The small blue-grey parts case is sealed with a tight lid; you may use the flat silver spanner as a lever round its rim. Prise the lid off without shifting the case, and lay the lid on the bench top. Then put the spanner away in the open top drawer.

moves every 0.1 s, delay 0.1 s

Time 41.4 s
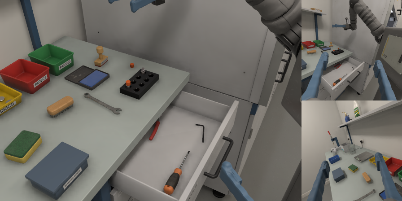C539 R476583476419507442443511581124e531530446 L546595331489507599599503510124e601659271

hold
R498504499510499504500
R494510497525498510500e498501491
R491515495539496515500e497503484
R489518494546495518500e495506479
R489520494548494518500e493509476
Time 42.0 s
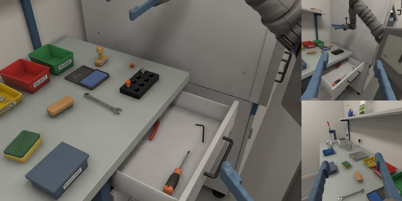C539 R474586475419514442441482578124e531531444 L546595332489507599599503510124e601659271

R489521494549492518494e492511474
R489520495549491517500e493511474
R490520495549489517491
R490520495548487516500
R490521495548485515489
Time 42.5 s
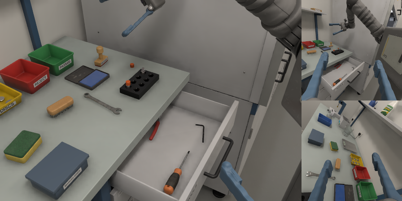C539 R469594473420531448446424536109e528534434 L546595332489507599599503510124e601659271

R490521495547483514500
R490521495547482514489e496512477
R491521495547480514500e497511477
R491522495547479513489e497512477
R491522495546477512500
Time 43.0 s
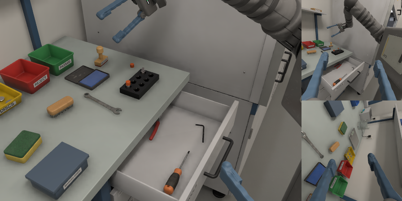C539 R466603471424547455465412467083e526539425 L546595332489507599599503510124e601659271

R491522496545476511489
R492522496544474510500
R492522496544473509489
R492523496543471508500
R493523496543470507489e499515480
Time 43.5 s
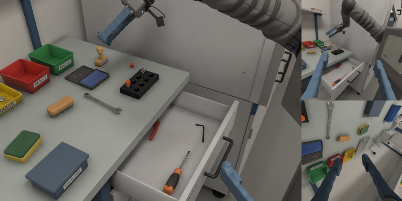C539 R462612469430562463500449414056e525546416 L546595332489507599599503510124e601659271

R493523496541468506500
R493523496541467506490
R493524497540466504500
R493524497539465504492
R494524497538464502500
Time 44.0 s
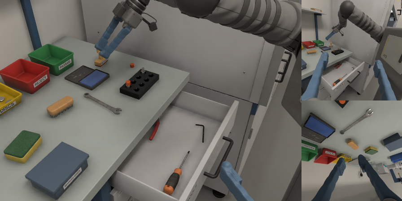C539 R459622468439575473546505411031e524552409 L546595331489507599599503510124e601659271

R494524496536462502500e500515486
R494524496535461500500e500514488
R494524497534460499500e500514489
R494525497533459498500e500516488
R495525498532459497500e500516489
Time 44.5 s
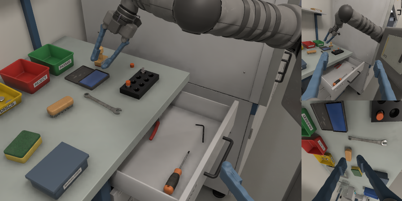C539 R457632466450585484582541461028e524559403 L546595331489507599599503510124e601659271

R495525498531458496500
R495525497530457495500
R495525498528456494500
R495525498527455493500
R496525498526455492500
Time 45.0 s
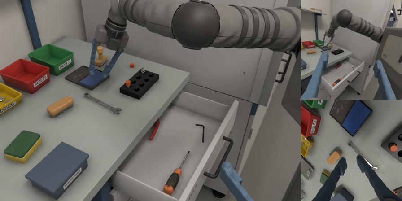C539 R454642465462592495587537533028e523566400 L546595331489507599599503510124e601659271

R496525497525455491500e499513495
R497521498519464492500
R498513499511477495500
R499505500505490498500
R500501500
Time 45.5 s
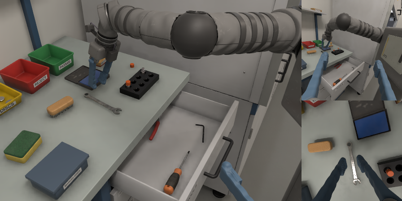C539 R453650464472596504559514579028e523571398 L546595331489507599599503510124e601659271

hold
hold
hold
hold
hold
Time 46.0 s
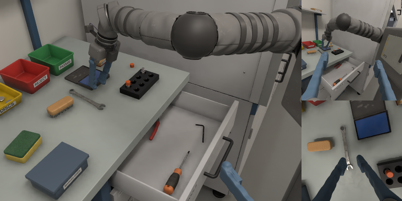C539 R453650464472596505558513580028e523571398 L546595331489507599599503510124e601659271

R484504505499500495500
R469509509498499490500
R456513514498499486500
R455515514498499485500
R462518512498499486500
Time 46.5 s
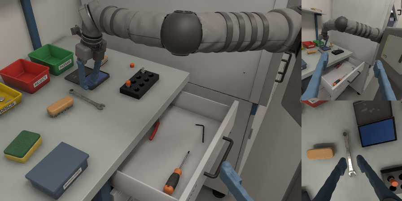C539 R443653467483599503559508580028e517574408 L546595332489507599599503511124e601659271

R471524510498499488500
R484529507498500491500
R493531503498500494500
R498527501
R499521500
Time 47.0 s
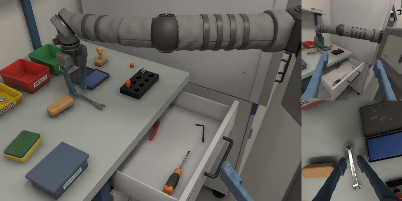C539 R434664470499600501559500581028e510587434 L546595331489507599599503511124e601659271

R499512500
hold
R500503499500500500490
R500503499500500500490
R500503499500500500490
hold
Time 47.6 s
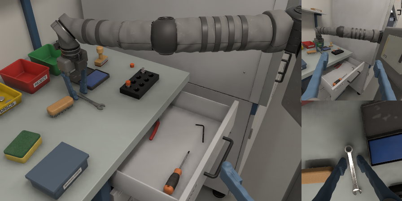C539 R434667470499600501559500581028e510591437 L546595331489507599599503510124e601659271

R500503500500500500479
hold
R500502500
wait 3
R500495500
R500487500
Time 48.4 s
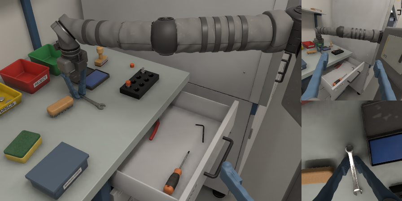C539 R434667470499600501559500581011e510591436 L546595331489507599599503510124e601659271

R500476500
R500469500
R500474500
hold
hold
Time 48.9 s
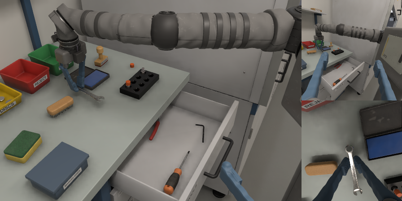C539 R434658470499600501559500581011e510586435 L546595331489507599599503510124e601659271

hold
hold
R504493493494498504500 L489505516496500493500
R509487485488496508500 L477511531491501487500
R515482478483495511500 L468515544488501482500e461481501
R519481474482494511500 L466517546486500480490e456479504
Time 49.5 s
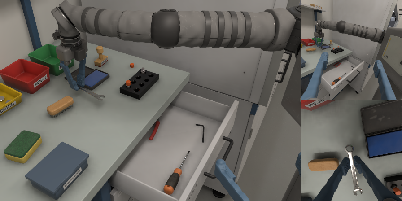C539 R435656468496600495557506582011e511582432 L544596335490511599599497510124e598657271

R522482471482494511500e510459478 L466517546486499480500
R524483467481494511500 L467517545486498480476
R527484464481494511500 L468518544485497480500
R529485461480494510500 L469518543485496480484
R531486459480494510500 L469519541485495481500
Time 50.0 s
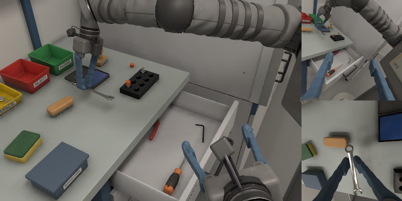C539 R444649456480593469547537580011e515566421 L530603354497531595595471512100e580648273

R533487456480493509500 L470518540485494481484e460475520
R536488453480493509500 L471519539484494482500e461474523
R538489450480493509500 L472519538484493482484
R541491448480494509500 L473519536484493483500
R541492447480494508500 L474519535484492483485
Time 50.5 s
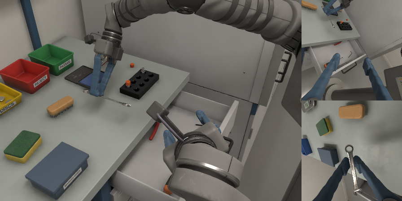C539 R458644439471577444533563570011e521552418 L517611370503551586583451527056e563637281

R542493447481494507500e509485497 L475519533483491483500
R542493447481494507500e507489498 L475520532483490484492
R542494447482494507500e505492498 L476520530483490485500
R540495450483494506500e503498495 L477520529483490486500
R529497465488496504500e501502495 L479520529483489486500
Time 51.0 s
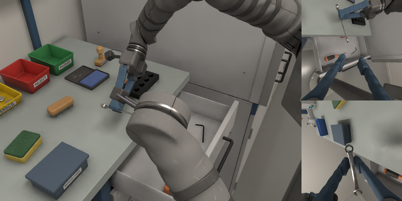C539 R476641417468557424520582553011e525545416 L507619384508568573565441548034e551625292

Re499504496 L479521527482488487500
L481521526482488487500
L481521525482488488500
R500500499499499500500 L482521523482487489500
L483520520483488490500
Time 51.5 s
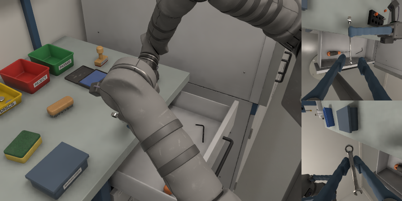C539 R483641408469547417516588544011e526545414 L498627395514582556544444571034e542613307

L489514514488491493500
hold
L498502502
L499501500499499501500
hold
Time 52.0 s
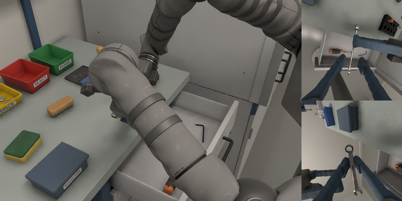C539 R483641408470547417515588544011e525546414 L494632400517588544530453583034e539606317

hold
L502508504
L503517509
L505524513e504520509
L505525513
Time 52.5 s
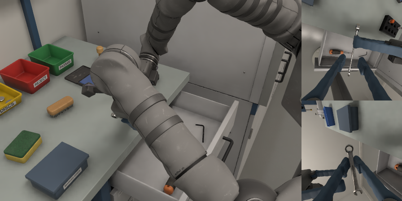C539 R483641408470547417515588544011e525546414 L494635402516589544530453583034e539607318

L504518509
L502510505
hold
hold
L500500500500500500465
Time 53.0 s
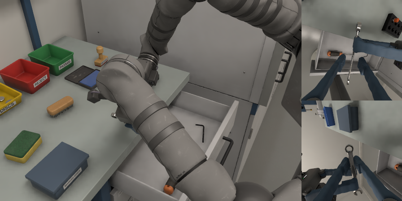C539 R483641408470547417515588544011e525546414 L495641405516588544530453583034e540612320

hold
hold
hold
hold
hold
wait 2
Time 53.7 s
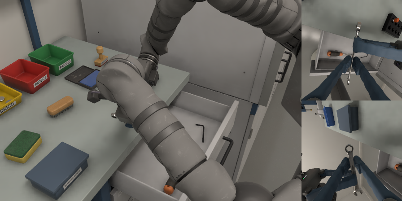C539 R483641408470547417515588544011e525546414 L495641405516588544530453583003e540612320

hold
hold
R500500501500500500519
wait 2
R500500500
hold
L500500500
R502497505
R506491515
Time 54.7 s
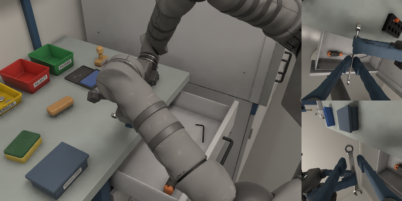C539 R483641408470547417515589544030e525546415 L495641405516588544530453583003e540612320

R503488518502498503521
R494490511505495508500
R484495500509491513540 L499502494503499499500
R477498493511489516540 L497505483509497497500
R476499491511489517540 L495510470514496495500
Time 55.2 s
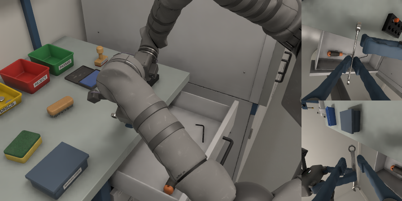C539 R482637412470548418507587548030e526543417 L495641405516588544530453583003e540613320

R475499490511489517540 L494516460517495494500
R476500491511489517540 L493522455517495494500
R477501491511489517540 L491526453517495494500
R478503492511489518540 L486529454516495495500
R479505492511489518540 L481530456516496495500e518525480
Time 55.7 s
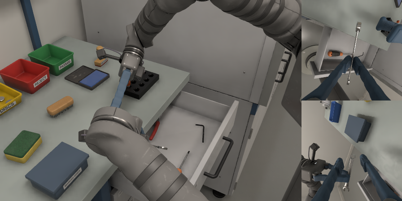C539 R472637409471554421478577560059e527545412 L493648390518575563521434572003e547627305

R479506492511489518540 L474530461515496496500e511516491
R480508493512489517540 L466530468515495496500
R480508493512489517533 L468524478512496497500
R482510493512489517500 L479515488508497499500
R482510493511489518500
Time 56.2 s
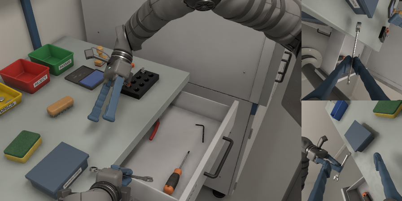C539 R464640405470559425450558565123e527548407 L482660374519558579512419557003e551632302

R483511493511489518500
R483512494511488518500 L499500500
R483513494511489517500
R483512494511489517500
R483512494511489517500
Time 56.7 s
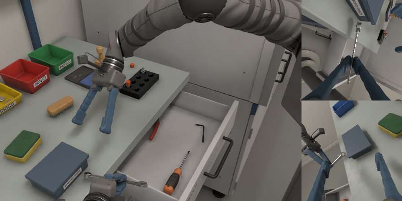C539 R456644402467562429428532561124e526553404 L480662373517556581512417555003e550632303

R482512494511489518500
R483512494511489518500
R486511495509491515500
R491506497506494509500
R496503499
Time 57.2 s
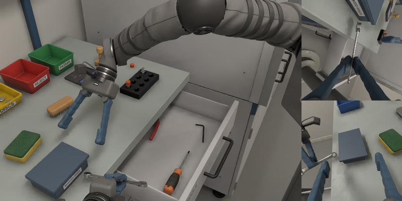C539 R449649400463564433414504551124e525558401 L480662373517556581512417555003e550631303

hold
hold
hold
R498509496498501502500
R496517492495501503500e493512506
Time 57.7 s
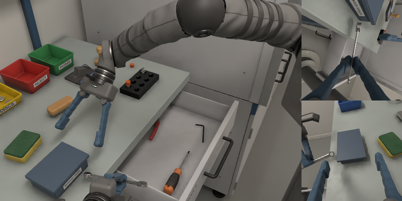C539 R448650400462564433413500549124e525559400 L480662373517556581512417555003e550631303

R495525488493501504500e489518509
R494526488492501504500
R495526489493500504500
R496523490494500504500e492526502
R497519493e496525496
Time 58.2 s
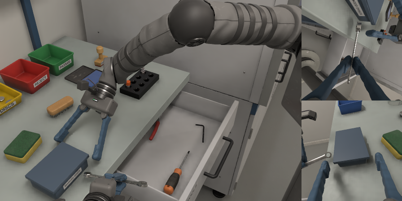C539 R446660395459556428413500550124e522566403 L480662373517556581512417555003e550632303

R498515494e499522492
Re500514494
hold
hold
R500500500
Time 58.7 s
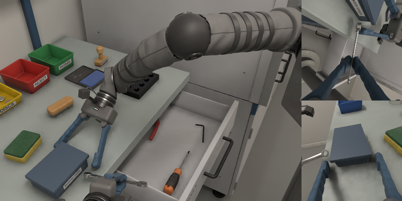C539 R446664393458553427413500550124e521573402 L480662373517556581512417555003e550631303

R500500500500500500460
R500500500500500500460
R500500500500500500460
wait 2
R500500500500500500460
R499501500500500500490
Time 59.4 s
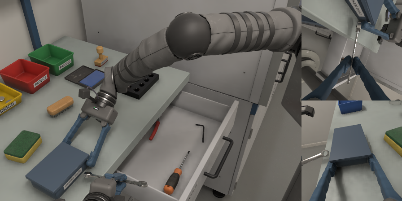C539 R446664393458553427413500550089e521573402 L480662373517556581512417555003e550631303

R500501500500500500490
R500501500500500500490
hold
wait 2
L495500503
L490500506500500499500
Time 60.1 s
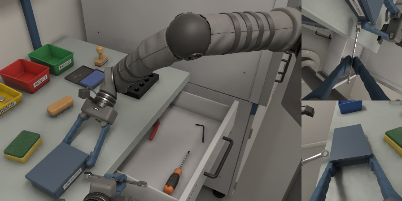C539 R446664393458553427413500550089e521573402 L480662373517556581512417555003e550631303

L488500508
L489500507
L492500505500499502500
L495499502500499503500
L498498501501499505500
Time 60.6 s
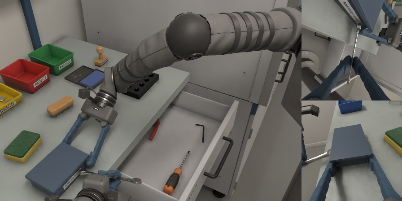C539 R446664393458553427413500550089e521573401 L476662376517556581512417554003e547627307

L499497500501500505500
L500498500501500506500
L499497500501500505500
L500497500501500505500
hold
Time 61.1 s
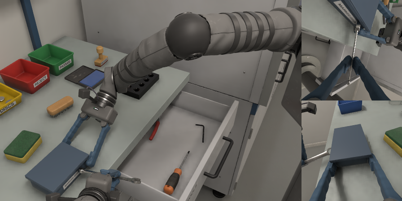C539 R446664393458553427413500550089e520573402 L475661376513556582517418554003e548630305

L500502500
L501507499500500498500
L505507497500500496500
L510504495499500495500
L514500492499500496500
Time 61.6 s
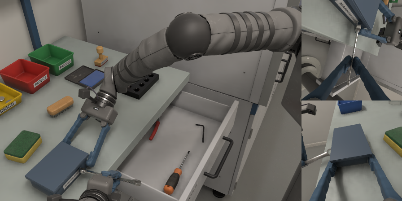C539 R446664393458553427413500550089e521573402 L476662375513556582517417553003e549631305

L515498491499500497500
L511498493
hold
hold
hold
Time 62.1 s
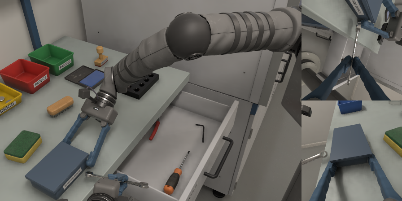C539 R446664393458553427413500550089e520573402 L481662373515556582514417554003e552634301

hold
R500501500500500500535 L500500500
hold
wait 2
R500500499
hold
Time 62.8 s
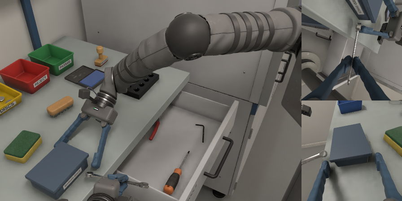C539 R446665393458553427413500550124e520574402 L481662373515556581514417554003e552634301

R498495497501500499500 L505498502498497499500
R495486492504500498500 L514493506493492499500
R492480486506500496500 L523489510489487499500e522526487
R489479480508500496500 L528486512487485499500
R487485478508500496500 L530485513487484499500
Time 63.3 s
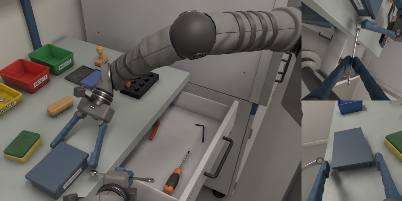C539 R444660390459557429413500550124e522571399 L485660375508563578508422562003e556638298

R485489476507501496500 L530485513487484499500
R485492474507501496500e509496487 L530485513487484499500
R486493474507500496500e506494492 L530484514487483498500e502499492
R488494478506500497500e504493497 L525488511489486498500e498493491
L516492507
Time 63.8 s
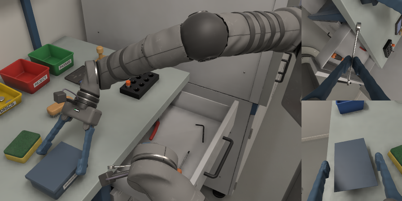C539 R438656380463567435413500550124e527569393 L497654381492576564490435576003e561644294

R496497494
hold
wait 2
R500500500500500500464
hold
hold
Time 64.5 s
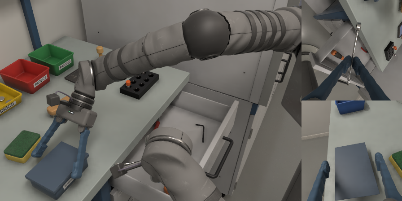C539 R437655378463568437413500550124e527568392 L500652382489579561486438577003e561642292

hold
hold
hold
hold
R500494500e500492503
R501488501e501487504
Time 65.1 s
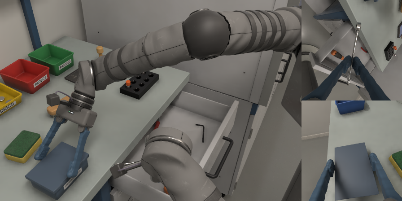C539 R437655378463568437413500550097e527568392 L500652382489579561486438577003e561642292

R502480504e503482504
R504478507e503479506
R503482507e502483506
hold
hold
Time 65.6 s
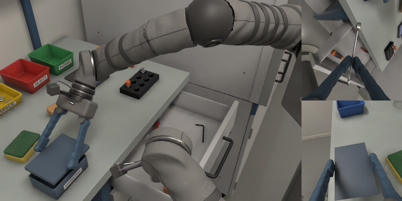C539 R438648380463568437414500550097e528561394 L500652382489579561486438577003e561642292

hold
hold
R511501518
R521502536
R530503552
R533503555e495480524
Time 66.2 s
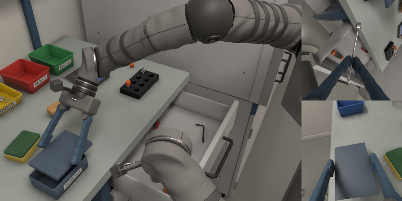C539 R440648384463568437414499550097e528559395 L500652382489579561486438577003e561642292

R534503556
R534505554
R528514545
R521525533
R513535522
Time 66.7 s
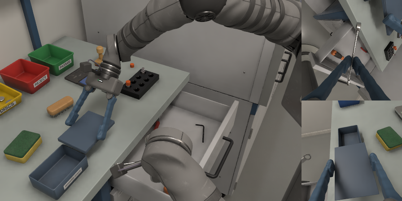C539 R453650407463568437414499551097e526552405 L500652382489579561486438577003e561642292

R509539515
R505534509
R502525504e492519501
R501513501e497513497
hold
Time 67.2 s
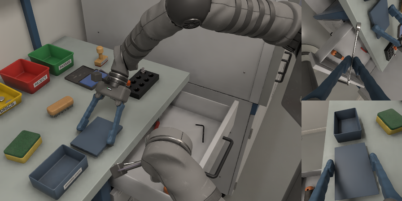C539 R457664413464568437413500550097e520560411 L500652382489579561486438577003e561642292

hold
R500501500
hold
hold
R500501500500500500521
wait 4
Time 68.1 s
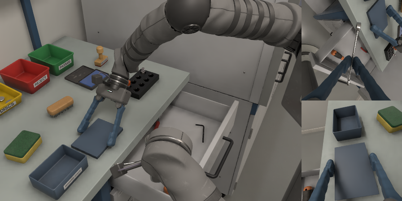C539 R457665413463568437413500550097e520561410 L500652382489579561486438577003e561642292

hold
hold
hold
R501492503 L504499504499496500500
R503480507 L509497512497489499500e498496500
R506468518500501499500 L515496522495482499500e493492501
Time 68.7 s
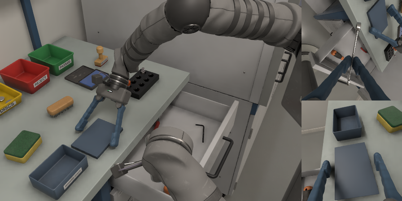C539 R457664413463568437413500550118e520561410 L501652382488579560484439577003e561642292

R510462530502502498500 L517496530494478498500e487485504
R512460543503503497500 L518498536495477498500e482480511
R513461551504504497500 L517500542495477497500e476475520
R514463556506505495500 L516503546495476497500e473471529
R514465558508507494500 L514506549495476497500e471468537
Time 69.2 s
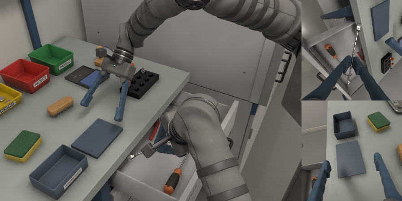C539 R461649428463571441416500554118e523550414 L507651396474584548459446573003e555636295

R515467560510509492500 L513509550495476497500e472466544
R517469562512511491500 L512512549496476496500e474465549
R517471563513512490500 L511516547496477495500e478466553
R517472563514513489500 L509519544496477495500e483469554
R514477552512511491500 L507526540497479496500e489474552
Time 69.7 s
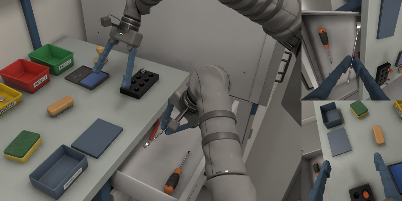C539 R468636453464583458424500565118e527541418 L512656416465588531433453558003e544623313

R509486533508507494500 L506535536498482497500e494479546
R504494514 L503546528499487498500e497486535
L498554519e499492522
L493558511500497499500e500497514
R500500500 L490560507e501501510
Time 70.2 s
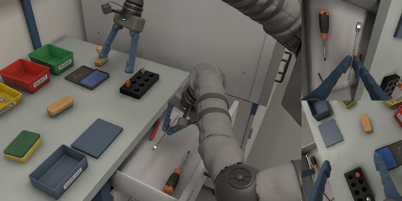C539 R470631464467589468429499571118e528539418 L513673429463591521421458544003e541614331

L491559505e504511509
L492557504
L495552503
L497547502
L498538501
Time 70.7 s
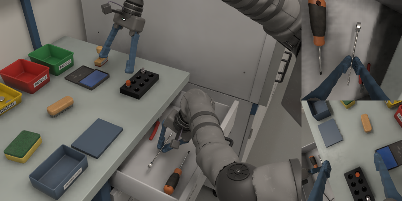C539 R470631464467589469429499571118e528539418 L510696431464591520420458544003e543619336

L499528500
L500517500
hold
hold
hold
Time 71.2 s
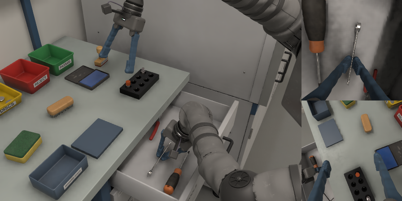C539 R470631464467589468429499571118e528539418 L509706431463591521421458544003e546626337

L500501500
L500500500500500500515
hold
hold
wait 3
L501499499
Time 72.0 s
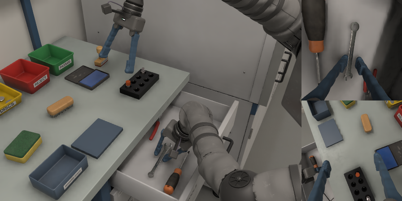C539 R470631464467589468429499571118e528539418 L509705431463591521421458544020e546626337

L503491498
L504479497
L505462496
L507450496
L508441496
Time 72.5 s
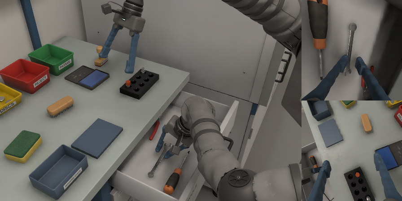C539 R470631464467589468429499571118e528539418 L511698430463591521421457544021e544623335

L509437496e486458491
L509435494e487455491
L510434493
L512434491
L513435489
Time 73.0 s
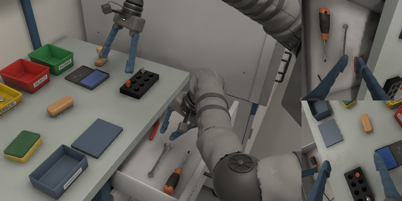C539 R470631464467589468429499571118e528539418 L514672428463590521421457544021e539607331

L514436488
L514439487
L511456491
L506476495
hold
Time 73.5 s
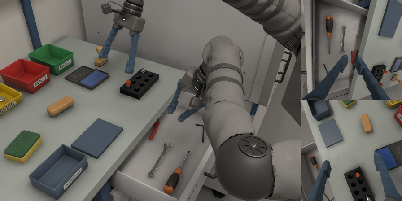C539 R470631464467589468429499571118e528539418 L520648423463590521421457544021e537590326

hold
hold
hold
hold
hold
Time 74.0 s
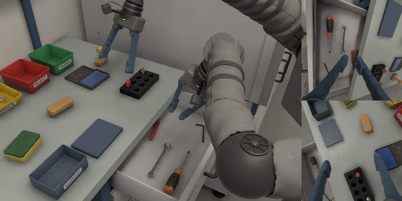C539 R470631464467589468429499571118e528539418 L520647423463591521421458544021e537589326

hold
hold
hold
hold
hold
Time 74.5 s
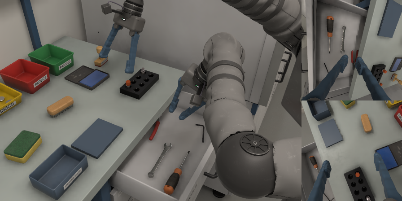C539 R470631464467589468429499571118e528539418 L520647423463591521421458544021e537589326

done
